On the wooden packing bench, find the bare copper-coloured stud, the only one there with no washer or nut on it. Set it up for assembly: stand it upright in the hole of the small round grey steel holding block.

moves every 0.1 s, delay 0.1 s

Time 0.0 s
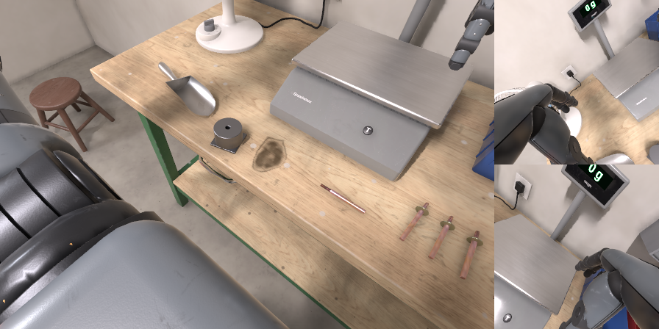C554 R575549337500600499565501576096t517487622i529606624m506607625r482607621e604523244 L478529370500600499436499424096t517513622i529394623m506393625r482393621e409547324

hold
Lm500502500
Lm500519499r501511502
Lm500544486r504542495
Li500501500m500554464r505563468
Lm500540458r503550450
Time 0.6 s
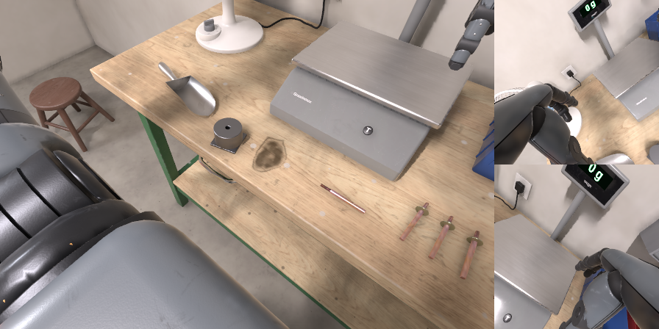C554 R575549337500600499565501576096t517487622i529606624m506607625r482607621e604523244 L478529370500600499436499423079t517513622i529395624m506439608r486439613e409547324

Lm500517471r501522458
Lm500504488
Lm500501494r500501493
Lm500500495r500499495
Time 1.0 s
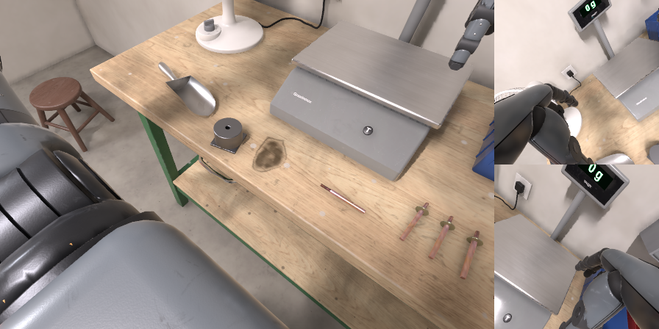C554 R575549337500600499565501576096t517487622i529606624m506607625r482607621e604523244 L478529370500600499436499423071t517513622i529395624m506456578r487461570e409547324

R500498500 L500498500
R500494500e500494500 L500494500e500494500
R500488500e500488500 L500488500e500489500
R500483499e500483500 L500483499e500483500
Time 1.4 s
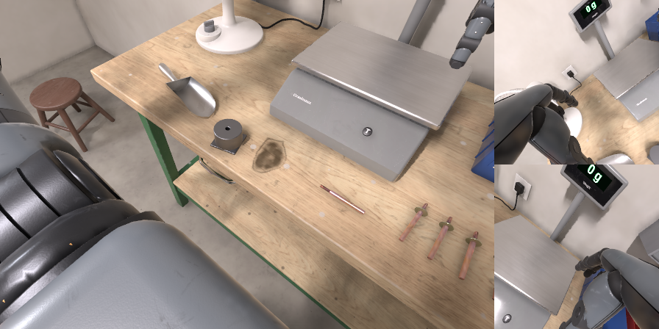C554 R575548337500600499565501576096t517487622i529606624m506607625r482607621e604522244 L478528370500600499436499423071t517513622i529395624m506456575r487460567e409546323

R500479499e500480500 L500479499e500479500
R500474500e499477500 L500474499e500475500
R500476500e499478500 L500476500e500476500
R500479500e500480500 L500479500e500479500
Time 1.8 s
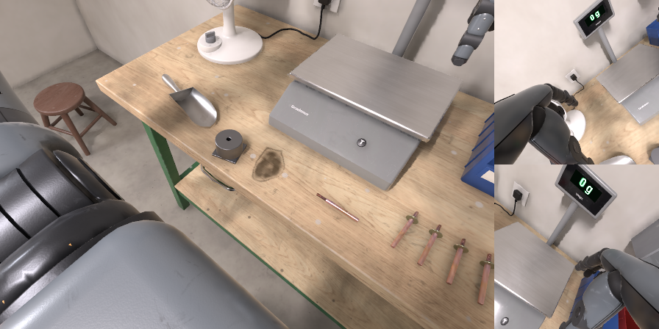C554 R575547337500600499565501576096t517487622i529606624m506607625r482607621e604522244 L478527370500600500436499423071t517513622i529395624m506456575r487460567e409545324

R500480500e500480500 L500480500e500480500
R500480500e500480500 L500480500e500480500
R500481499e500481500 L500481500e500481500
R500481499e500481500 L500481500e500482500
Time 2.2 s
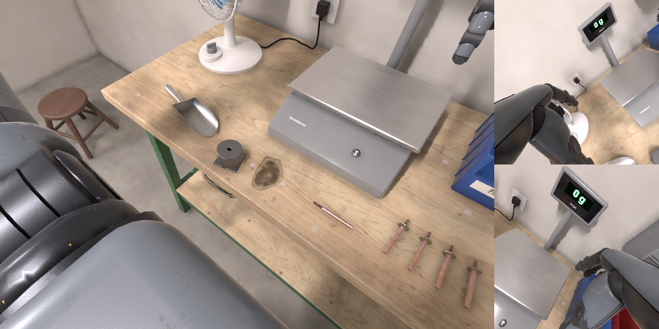C554 R575547337500600499565501576096t517487622i529606624m506607625r482607621e604522244 L478527370500600499436499423071t517513622i529395624m506456575r487460567e409545324

R500482500e500481500 L500482500e500482500
R500481500e500481500 L500481500e500481500
R500481500e500481500 L500481499e500481500
R500480500e500481500 L500480499e500481500
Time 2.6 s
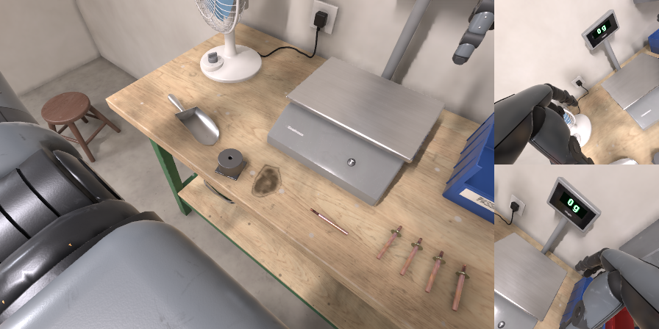C554 R575547337500600499565501576096t517487622i529606624m506607625r482607621e604522244 L478527370500600499436499423071t517513622i529395624m506456575r487460567e409545323

R500481500e500481500 L500481500e500482500
R500482500e500481500 L500482500e500482500
R500481500e500481500 L500481500e500481500
R500481499e500481500 L500481500e500481500
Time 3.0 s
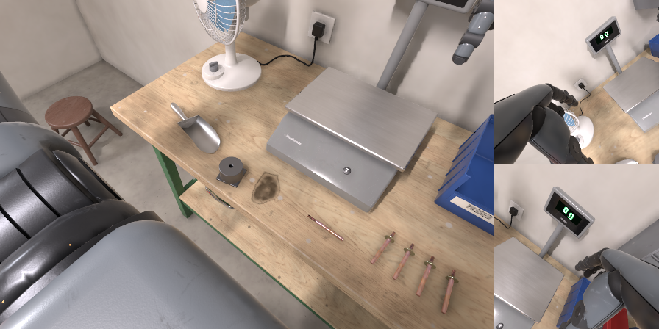C554 R575547337500600499565501576096t517487622i529606623m506607625r482607621e604522244 L478527370500600499436499423071t517513622i529395624m506456575r487460567e409545324

R500482499e501482500 L500482499e500482500
R500482500e501481500 L500482499e500482500
R500483500e501480500 L500483500e500483500
R500488500e501485500 L500488500e500487500
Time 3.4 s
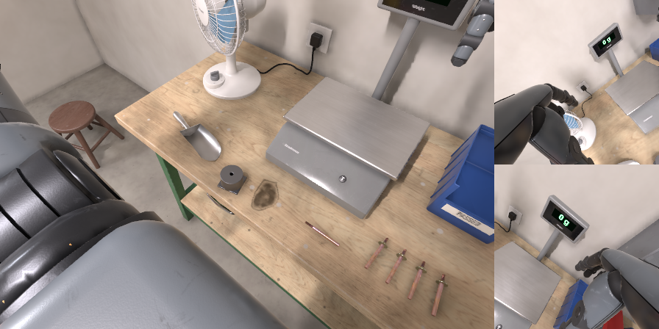C554 R575548337500600499565501576096t517487622i529606624m506607625r482607621e604522244 L478528370500600499436499423071t517513622i529395624m506456575r487460567e409546324

R500494500e501493499 L500494500
hold
hold
hold
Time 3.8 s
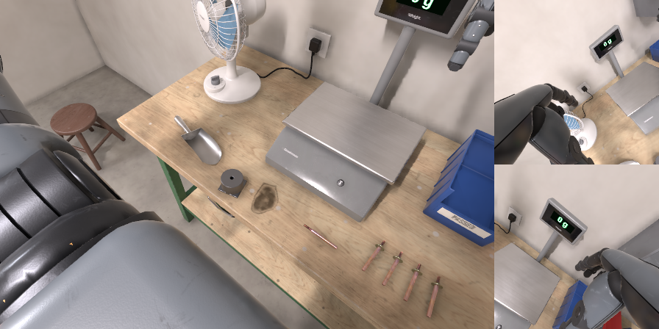C554 R575549337500600499565501576096t517487622i529606624m506607625r482607621e604523244 L478529370500600499436499423071t517513622i529395624m506456575r487460567e409547324

hold
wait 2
Le505504505
Le508510509
L502501500t500497501i499508502
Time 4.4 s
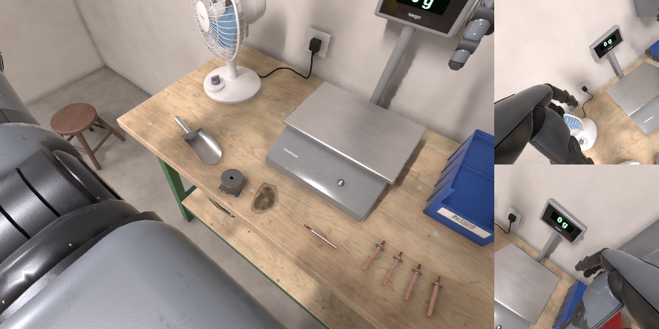C554 R575548337500600499565501576096t517487622i529606624m506607625r482607621e604522244 L478528370500600499436500423071t517513622i529395624m506456575r487460567e411549326

L507509498499499499500t500492502i499514502
L512520496498498498500t500488501i499515498e496509496
L519530494497497497500t500489501i499511495e496511495
L525538493496496497500t500490497i499510488
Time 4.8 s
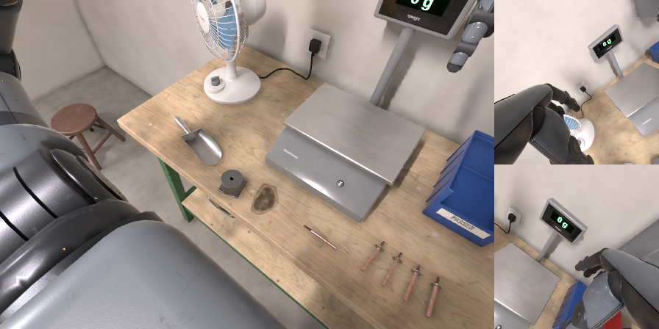C554 R575549337500600499565501576096t517487622i529606623m506607625r482607621e604523244 L482535369502600498437499422052t517503624i527411624m506456575r487460567e410553325

L528542492496495496500t500489491i499511487
L529545492496495496500t500488485i499510490
L530545492496496496500t500490487i499510496
L529545491496496496500t500490493i499509499
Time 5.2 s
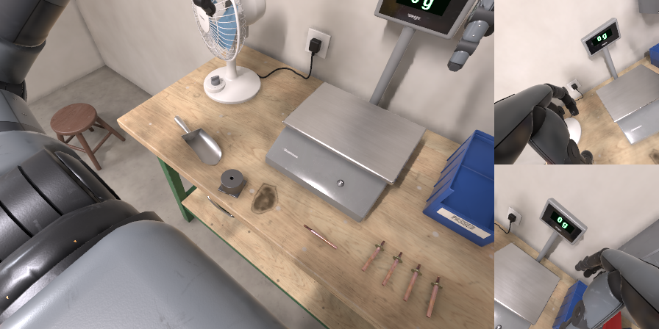C554 R575549337500600499565501576096t517487622i529606623m506607625r482607621e604523244 L495554365507599492443497418030t517487612i526425610m506456575r487460567e409561323

L528545490496495495500t500490498i499505500
L527545488496495495500t500495499i500503499
L526545486496496496500
L524542486497496497500t500499500i500501500
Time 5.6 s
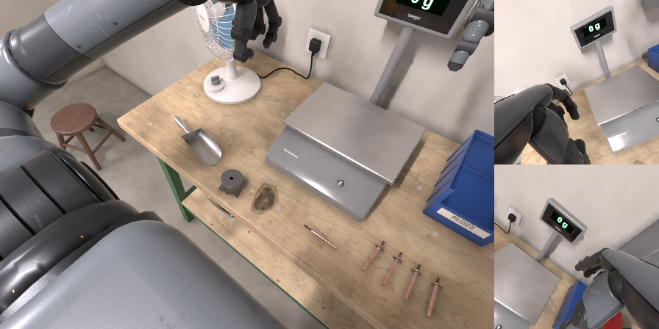C554 R575549337500600499565501576096t517487622i529606623m506607625r482607621e604523244 L507573360514598486448495414017t517478608i526433609m506456575r487460567e409565321

L517531489498497497500t500498500e502510499
L510519492t500497500e502510499
L506514493499499499500t500499499i500503499
L506513494499499499500t500496499i499505498m500500497r500500497
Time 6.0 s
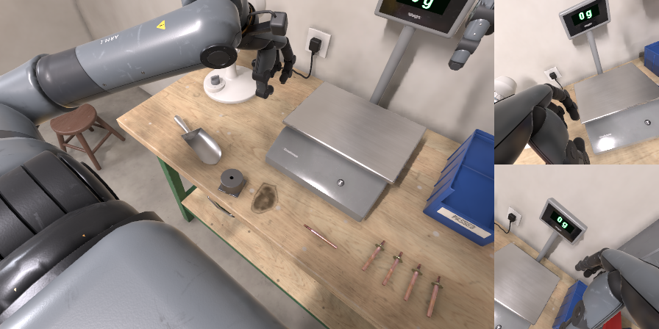C554 R575549337500600499565501576096t517487622i529606623m506607625r482607621e604523244 L514585355517597484451494413014t517476608i526433609m506456575r487460567e409568321

L506514495t500499500i500501500m500501500r500500499e505515499
L505514496500499499500i500498501m500500501r500500501e522554494
L506515494499498499500i500497501e543585485
L508517491e554584477
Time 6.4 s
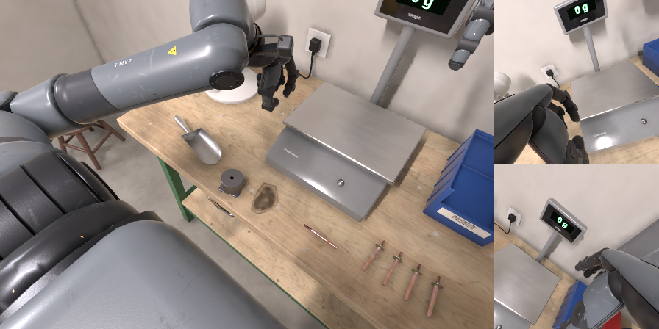C554 R575549337500600499565501576096t517487622i529606623m506607625r482607621e604523244 L516591353519597483453494412012t517474608i526435609m506456575r487460566e419589318

L509517490499499500500e545559476
L508517489499499500500e529536478
L507517490499499499500e516521481
L508522488499499499500e511519478
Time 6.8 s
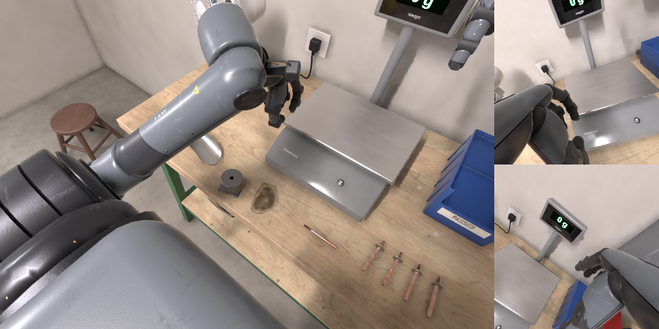C554 R575549337500600499565501576096t517487622i529606623m506607625r482607621e604523244 L520599349521596481454493412013t517474608i526434609m506456575r487460567e432607308

L511532481499498499500e507519470
L515540474498498499500e498515466
L515543470498498499500e490509467
L513544469499498498500e487506469
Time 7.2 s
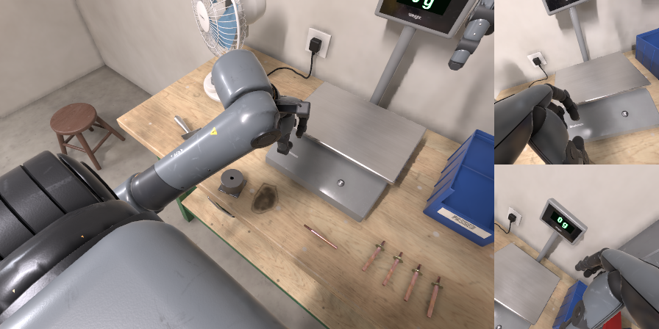C554 R575549337500600499565501576096t517487622i529606623m506607625r482607621e604523244 L525613340523595480456491411013t517474608i526434609m506456575r487460567e432614294

L512544468499499498500e488505470
L512543468498499499500e491503471
L512542469498498499500e493502472
L512541469499498498500
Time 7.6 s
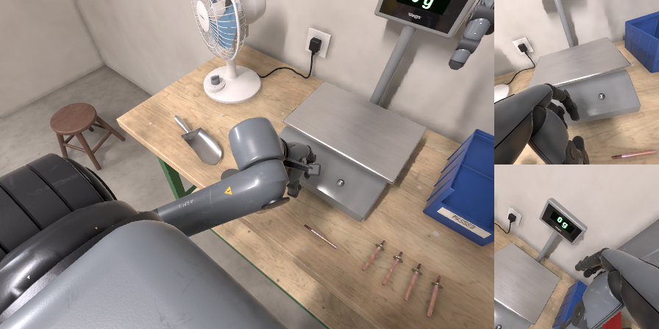C554 R575549337500600499565501576096t517487622i529606623m506607625r482607621e604523244 L531632326525594478458490410013t517474608i526434609m506456575r487460567e428615282

L511538471499499498500
L509532476
L506523483499499499500
L504514490
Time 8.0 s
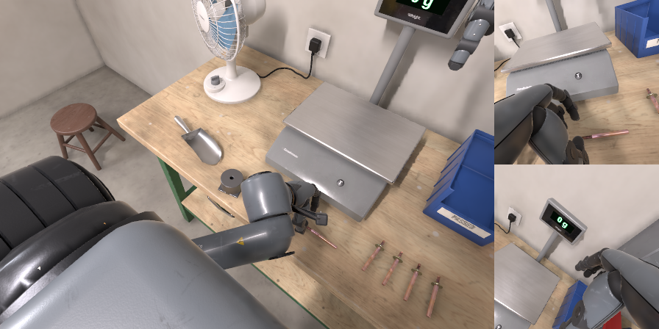C554 R575549337500600499565501576096t517487622i529606623m506607625r482607621e604523244 L535647314527594478459490409013t517474608i526434609m506456575r487460567e427616273

hold
hold
hold
L499500500
L500501500
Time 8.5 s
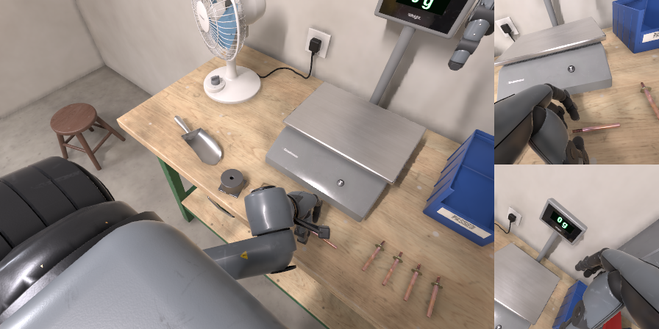C554 R575549337500600499565501576096t517487622i529606623m506607625r482607621e604523244 L536649313528593477460490409013t517474608i526434609m506456575r487460567e428616272

L506506501
L512513503500501500500
L513516503
L510515502
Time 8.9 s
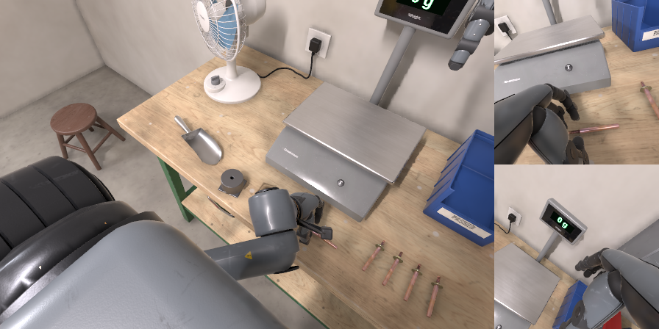C554 R575549337500600499565501576096t517487622i529606623m506607625r482607621e604523244 L539653314527593477459490409013t517474608i526434609m506456575r487460567e431617274

L506513501
L502511500
L500510500
L500510500
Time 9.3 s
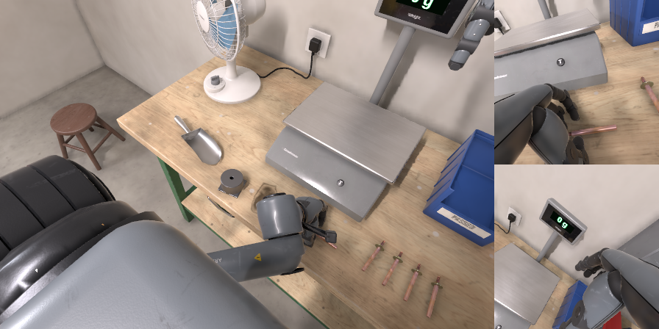C554 R575549337500600499565501576096t517487622i529606623m506607625r482607621e604523244 L541659314527593477459490409013t517474608i526434609m506456575r487460567e432618273

L500507500
hold
Li500499501
hold
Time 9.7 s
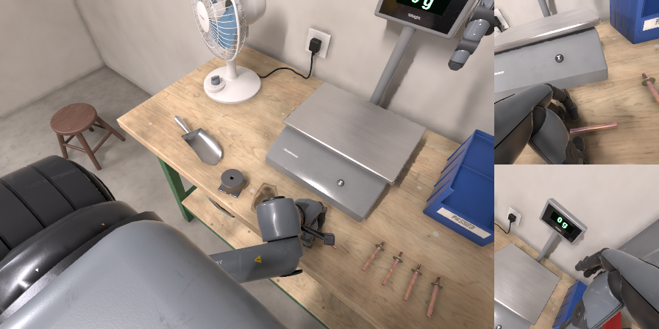C554 R575549337500600499565501576096t517487622i529606624m506607625r482607621e604523244 L541660314528593477459490409012t517474607i526434608m506456575r487460567e432618273

Lt500498500i500500501
Lt500495500i500504501
hold
L500503499i500504500
Lt500498500i500504500
Li500504500
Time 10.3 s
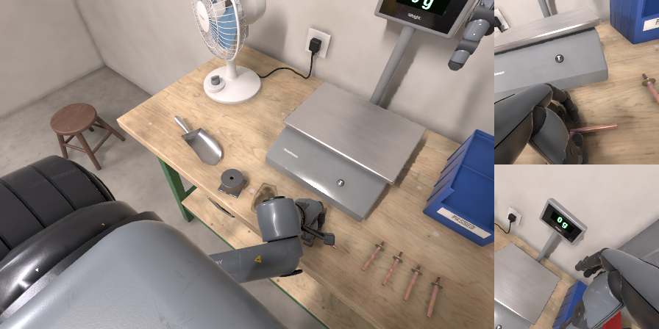C554 R575549337500600499565501576096t517487622i529606623m506607625r482607621e604523244 L541660314528593478459490409006t518470607i525438608m506456575r487460567e432618273

Lt500498501i500504501
Li500504501
Lt500497501i500504501
Lt500496500i500505500
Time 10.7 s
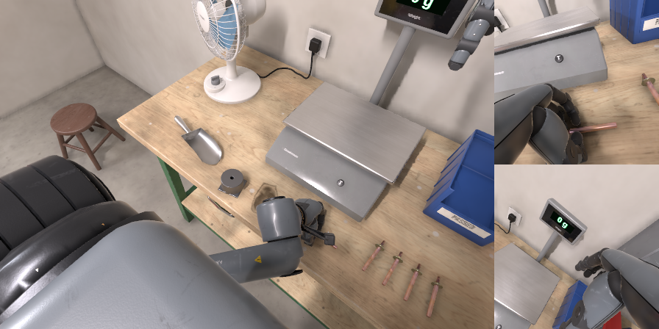C554 R575549337500600499565501576096t517487622i529606623m506607625r482607621e604523244 L541660314528593477459490409001t518468607i525443609m506456575r487460567e433618273

Li499505500
Lt499496500
Lt499500500i500501499
Lt500497498i500503497m500500498r500500498
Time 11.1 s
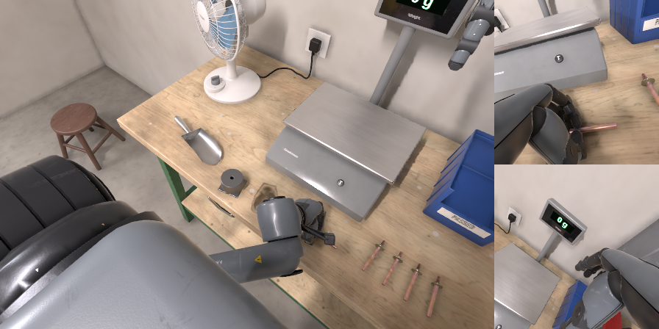C554 R575549337500600499565501576096t517487622i529606623m506607625r482607621e604523244 L541660314528593477459490409000t518466607i524447609m506456575r487460567e433618273

L499499500m500500497r500500497
L499493500t500496499i500504498m500500497r500500497
L500484500m500500497r500500497e499500505
L500478500m500500497r500500497e500500507
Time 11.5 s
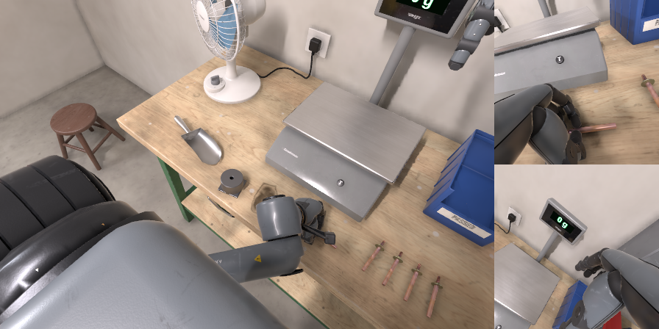C554 R575549337500600499565501576096t517487622i529606623m506607625r482607621e604523244 L541657314528593477459490409000t517465607i524447608m506456571r487460563e432618274

L500478500t501497499i500503499m500500497r500500497
L500481500m500500497
L500488499m500500497r500499498
hold
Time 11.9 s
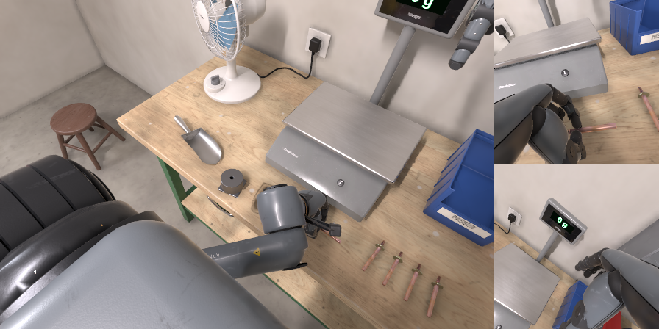C554 R575549337500600499565501576096t517487622i529606623m506607625r482607621e604523244 L541649314528593477459490409000t518466607i524447609m506456567r487460560e433618275

hold
R497504500501497500500 L498497502503502500500
R494509499503494500500 L495494504506504501500
R491514499504491500500 L491492505509507501500
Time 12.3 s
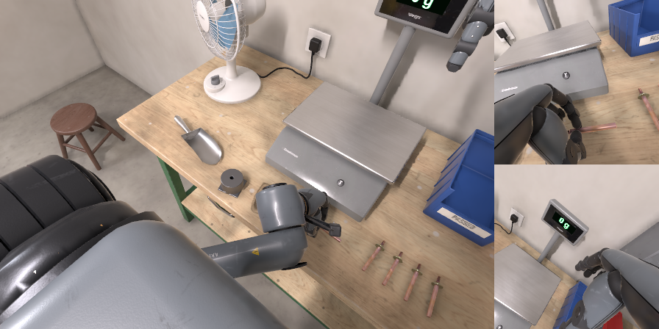C554 R574550337500600501561499579096t517487622i529606623m506607625r482607621e605524243 L540648315526594480457493410000t518466607i524447609m506456567r487459559e431617276

R489517499505489499500 L488490507512509501500
R487520499506487499500 L486488508514509501500
R487521500507486500500 L485487509515509501500
R487522499507486500500 L486487509515510501500
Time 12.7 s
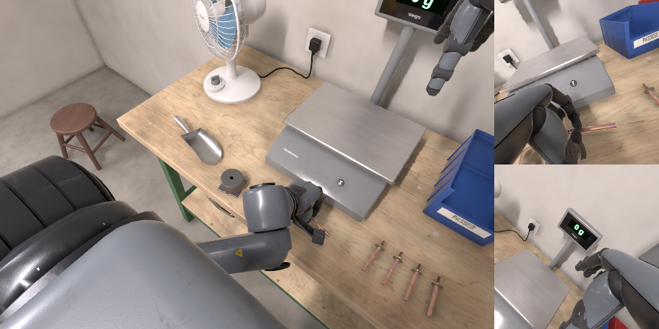C554 R568559337500600510545491589096t517487622i529606623m506607625r482607621e609530239 L534643319523597496445510417000t518466607i524447609m506456566r487459559e423613279

R486522499507486500500 L486488509515510502500
R486523499506486500500 L485488509515510502500
R486523499506486500500 L485488509515510501500
R486523500507486499500 L485489509515510501500
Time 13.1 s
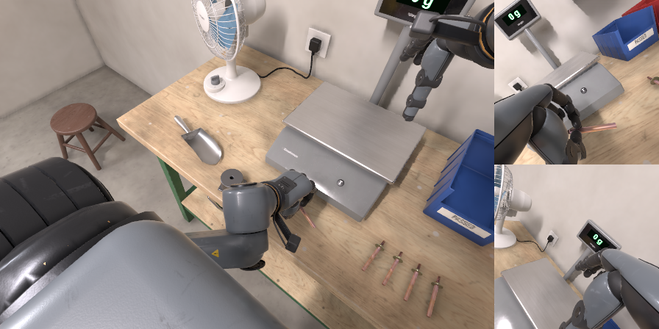C554 R562569337498598519526482595096t517487622i529606623m506607625r482607621e613537235 L528638324522596515433526431000t518466607i524447609m506456566r487459559e413605282

R486523499507485500500 L485490508515510501500r500499500e477477505
R486524499507485500500 L485490508515510501500t501496498i500504497r500499499
R487525499507486500500 L485491509515510502500t501497499i500503498
R487525500507486500500 L485493509515510502500
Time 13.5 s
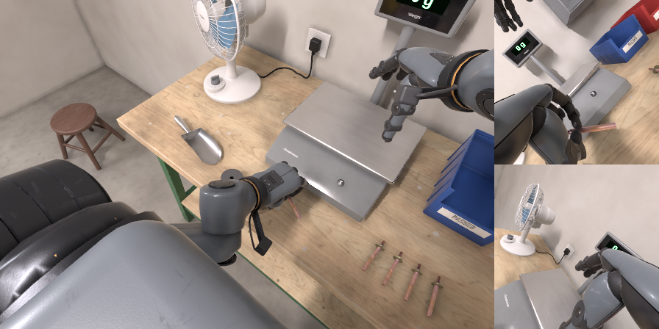C554 R556579337493596529504472596096t517487622i529606623m506607625r482607621e615545231 L521633328524591533423538449000t518466607i524448609m506456566r487458559e403595283

R486525499507486500500 L485494509515510501500t501496498
R486525499507486499500 L485495509515510501500t501495498i500504498m500500499
R487526499506486499500 L485495509515510501500i500505497m500499498r500500499
R487526500506486500500 L485496509515510501500t501494498
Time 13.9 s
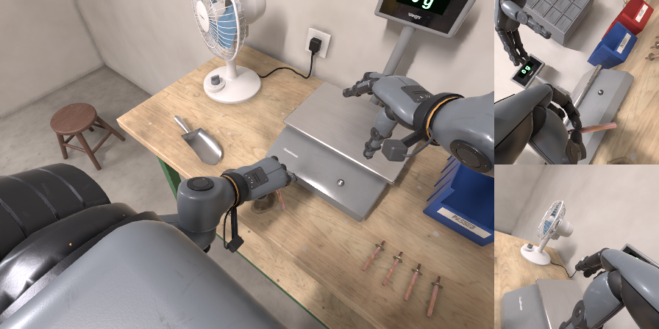C554 R550590337488593536483462591096t517487622i529606623m506607625r482607621e616553228 L515630333529582549416546472000t518465607i524447609m506456565r487458558e397588278

R487527500507486500500 L485498509515510501500t501493497i499506496m500500498r500499498
R486527500507485500500e499502502 L485498510515510501500m500500499
R486527499506485500500e498486509 L485499510515510502500
R488522500505488500500e497474514 L486501508513508502500
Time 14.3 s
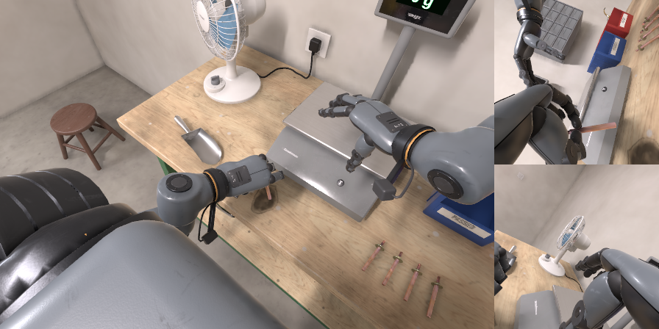C554 R543602337479589541464454581096t517487622i529606623m506607625r482607621e615554230 L509629337535570562412548496000t517465608i524447609m506455564r486457556e398591261

R489519500504490500500e491457522 L489502506510507501500
R492517501504492500500e484446530 L490501506508506500500
R494519502505491500500e480456530 L489501507510507501500t501494497
R490525500506488500500e480480529 L486502509513509501500e515513485
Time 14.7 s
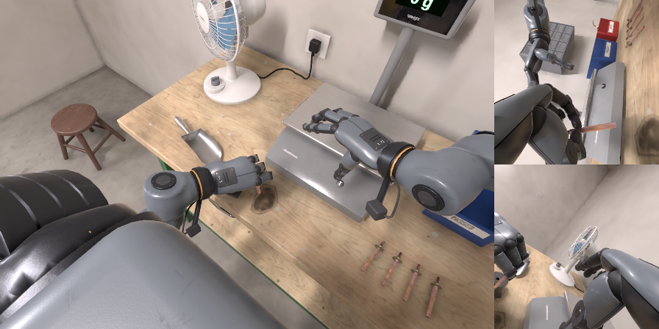C554 R540610338474586544453449572096t517487622i529606623m506607625r482607621e609535241 L504629340541561568412546512000t517465608i524447609m506455564r486457556e405596250

R487528499506486500500e482497527 L485501510514510501500e516511488
R487530499506485499500e483508525 L485502510515510501500
R487529499506485499500 L485502511515510502500i500505497
R486528500506486499500 L485502511515510502500t502495497
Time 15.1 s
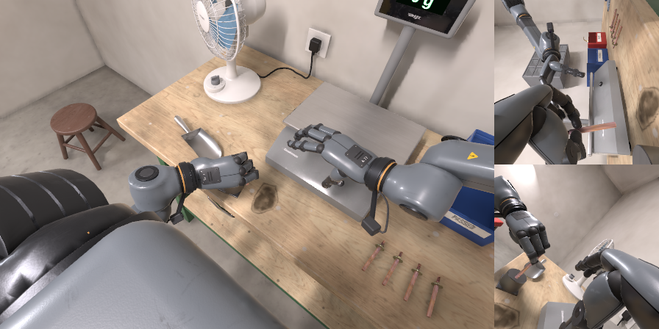C554 R534622338464582546438443554096t517487622i529606623m506607625r482607621e602537252 L498629345551546573415539535000t517465607i524447609m506455564r486457556e410600247

R487525500505488499500 L485502510514509501500t501497498i500503498
R489522500505489500500 L487502509512508501500m500500501r500501501
R493518500504492500500 L490501507509506501500t501497499m500500502r500501502
R495513500503495500500 L494500505506504501500r500501502
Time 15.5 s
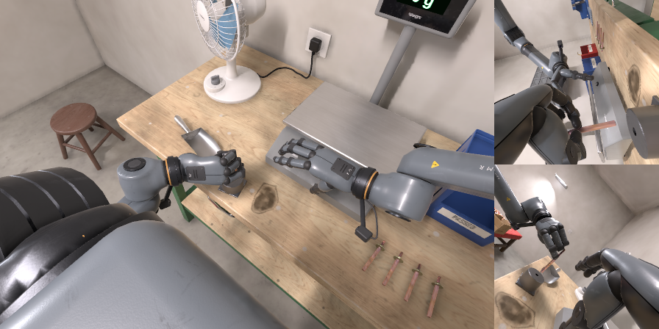C554 R529631338457578545430440539096t517487622i529606623m506607625r482607621e597545258 L492630349559533573420530552000t518465607i524447609m506455565r487458557e412602250

R497506500502497500500 L497500502504502501500
R499502500 L498500501501501500500
hold
L500500500500500500500
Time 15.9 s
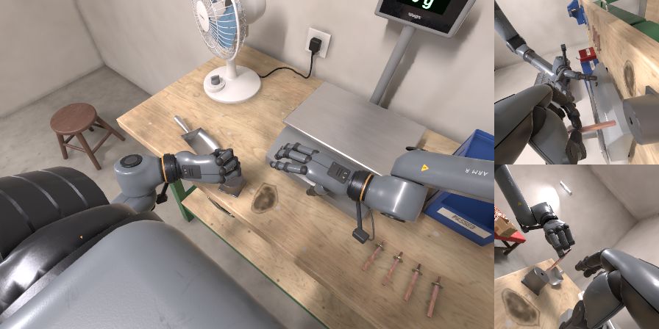C554 R528633338456578545429439536096t517487622i529606623m506607625r482607621e595547259 L491630349561531573421528554000t518466607i524447609m506455566r487458558e411602251

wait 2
L501501499500500502500
L501503499500500506500
L500505499500500507500
L500505499499500506500
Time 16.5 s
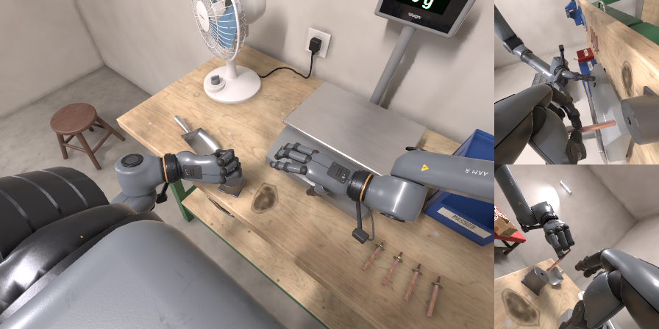C554 R528633338456578545429439536096t517487622i529606623m506607625r482607621e595547259 L492631349559534573419523555000t518466607i524447609m506455566r487458559e409601252

L500505499499500504500
L500506500
L500505500
hold
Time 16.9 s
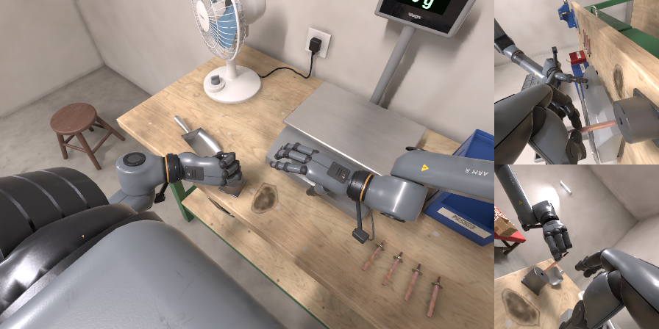C554 R528633338456578545429439536096t517487622i529606623m506607625r482607621e595547259 L491634349557537573418520554000t518466607i524447609m506455566r487458559e409600253

hold
L500500499
L500501499
L500502500
L500503500
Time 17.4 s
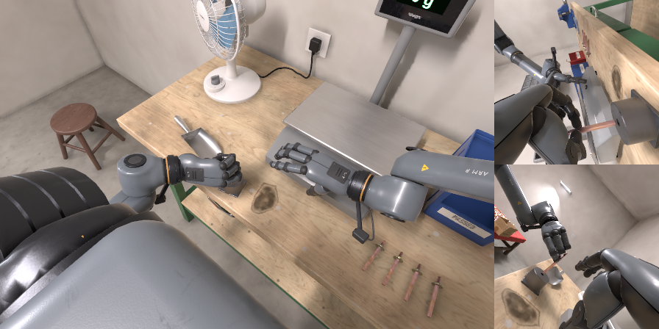C554 R528633338456578545429439536096t517487622i529606623m506607625r482607621e595547259 L491634349557537573418520554000t518466607i524447609m506455566r487458559e409601253

L500504500
L500505500
L500505500
hold
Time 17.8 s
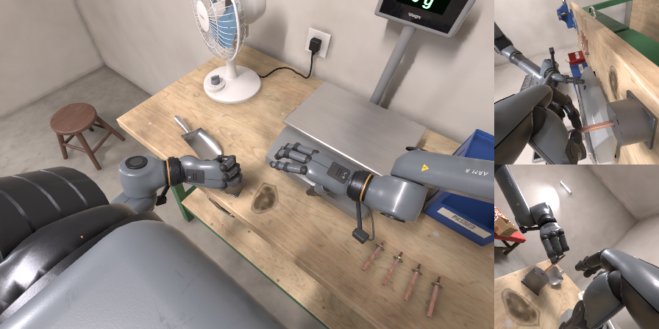C554 R528633338456578545429439536096t517487622i529606623m506607625r482607621e595547259 L491636349558537573418520554000t518466607i524447609m506455566r487458559e410601253

L500501500
hold
hold
L500505499
L500510499
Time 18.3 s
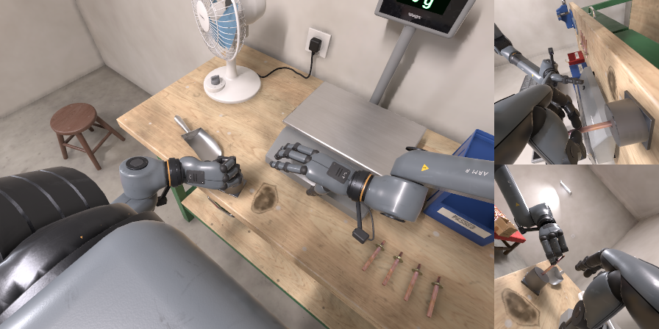C554 R528633338456578545429439536096t517487622i529606623m506607625r482607621e595547259 L491638349558537573418520554000t518466607i524447609m506455566r487458559e410602253

L500512500
L500511500
L500511500
L501509500
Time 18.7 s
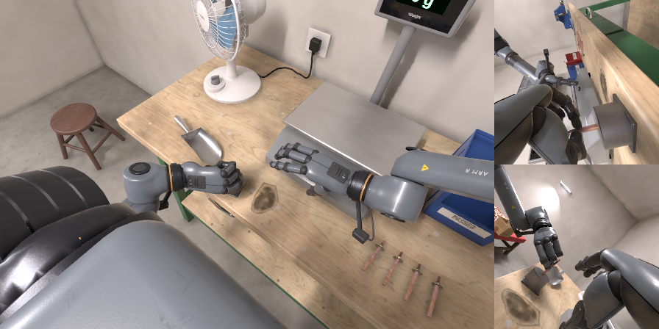C554 R528633338456578545429439536096t517487622i529606623m506607625r482607621e595547259 L491643349558537573418520554000t518466607i524447609m506455566r487458559e412603253

L500506500
hold
L500501500500500501500m500501501r500500501
Lt501496498m500501500
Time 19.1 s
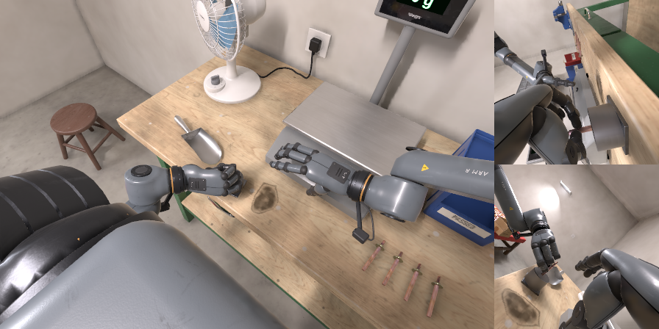C554 R528633338456578545429439536096t517487622i529606623m506607625r482607621e595547259 L492644349557537573418520554000t518465607i524448609m506455566r487458559e412604253

Lr500500499
Lt500499500i500501500m500499499r500500499
Lt500501500i500499500m500499500
Lt500502500
Lt500503500i500498500
Lt500503500i500497500
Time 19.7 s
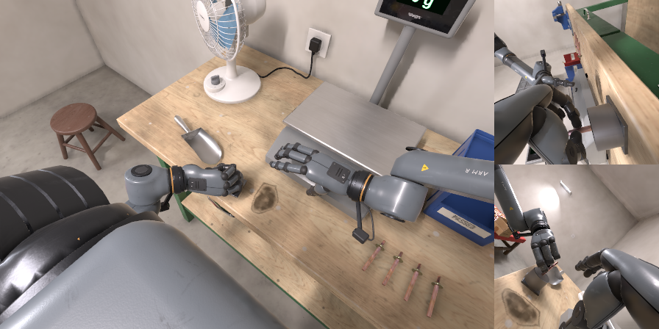C554 R528633338456578545429439536096t517487622i529606623m506607625r482607621e596547259 L491644349557538573418519554000t517467607i525447609m506455566r487458558e412604253

Lt500506501i501490500m500501503r500501503
Lt500511500i501486500m500501505r500501505
Lt500511501i501487500m500501507r500501506
Lt500505500i501492500r500501505
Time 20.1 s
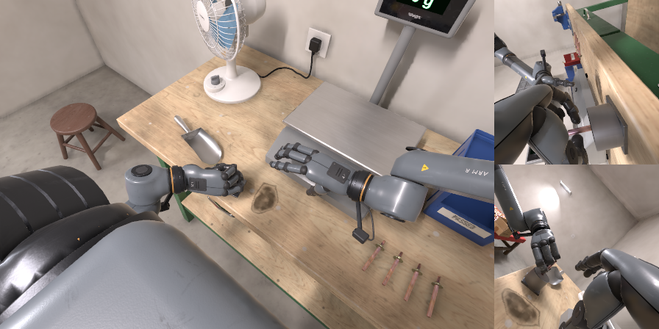C554 R528633338456578545429439536096t517487622i529606623m506607625r482607621e595547259 L492644349557538573418519554014t517476608i526434609m506456570r487459562e412604253

Lm500500503
Lm500500502r500500502
hold
hold
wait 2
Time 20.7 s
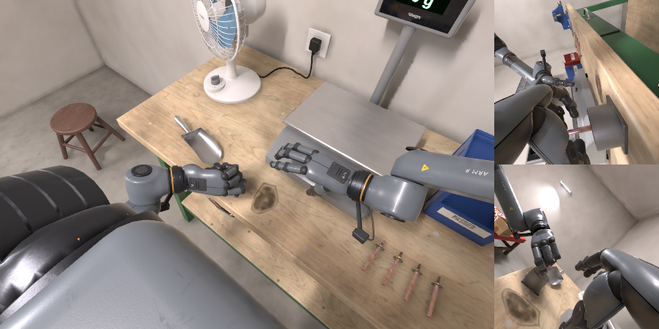C554 R528633338456578545429439536096t517487622i529606623m506607625r482607621e596547259 L492644349557538573418519554019t517478608i526429609m506457575r487460567e412604253

L495493493
L490486487
L488480483
L487476483
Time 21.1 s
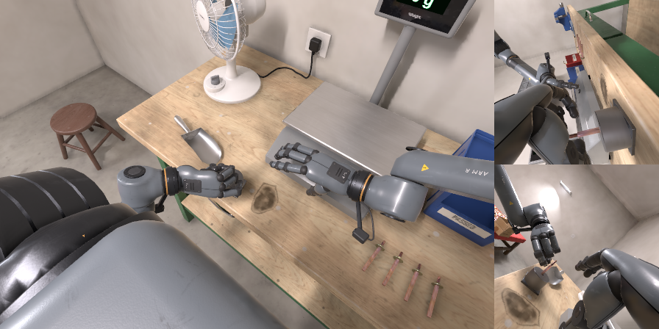C554 R528633338456578545429439536096t517487622i529606623m506607625r482607621e595547259 L488639344557538573418519554019t517478608i526429609m506457575r487460567e409599248

L487471484
L489468485
L491473488
L494482492e499491489
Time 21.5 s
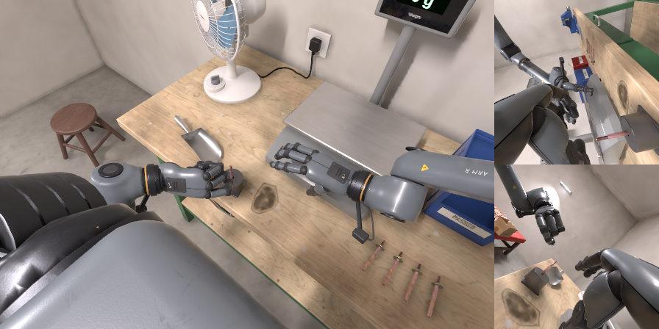C554 R528633338456578545429439536096t517487622i529606623m506607625r482607621e595547259 L483626338557538573418519554019t517478608i526429609m506457575r487460567e405590241

L497491496
hold
R500500500
hold
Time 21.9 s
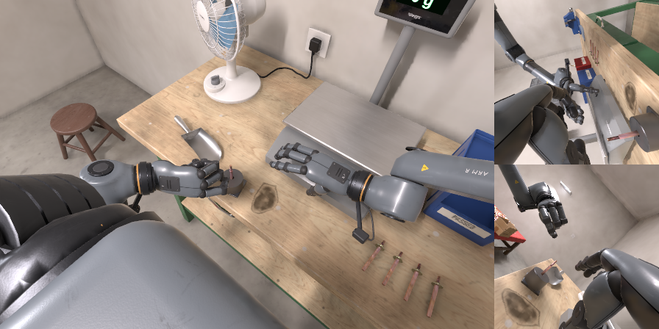C554 R528633338456578545429439536096t517487622i529606623m506607625r482607621e595547259 L482624337557538573418519554019t517478608i526429609m506457575r487460567e405590239

hold
hold
hold
hold
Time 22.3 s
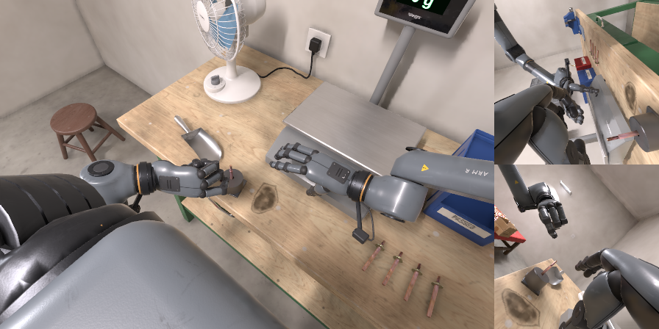C554 R528633338456578545429439536096t517487622i529606623m506607625r482607621e596547259 L482624337557538573418519554019t517478608i526429609m506457575r487460567e405590239

hold
hold
hold
hold
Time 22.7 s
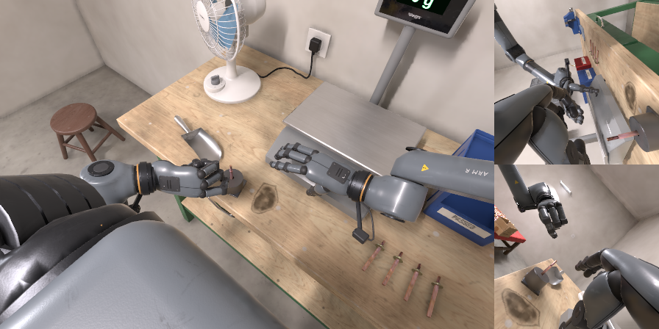C554 R528633338456578545429439536096t517487622i529606623m506607625r482607621e596547259 L482624337557538573418519554019t517478608i526429609m506457575r487460567e405590239

done
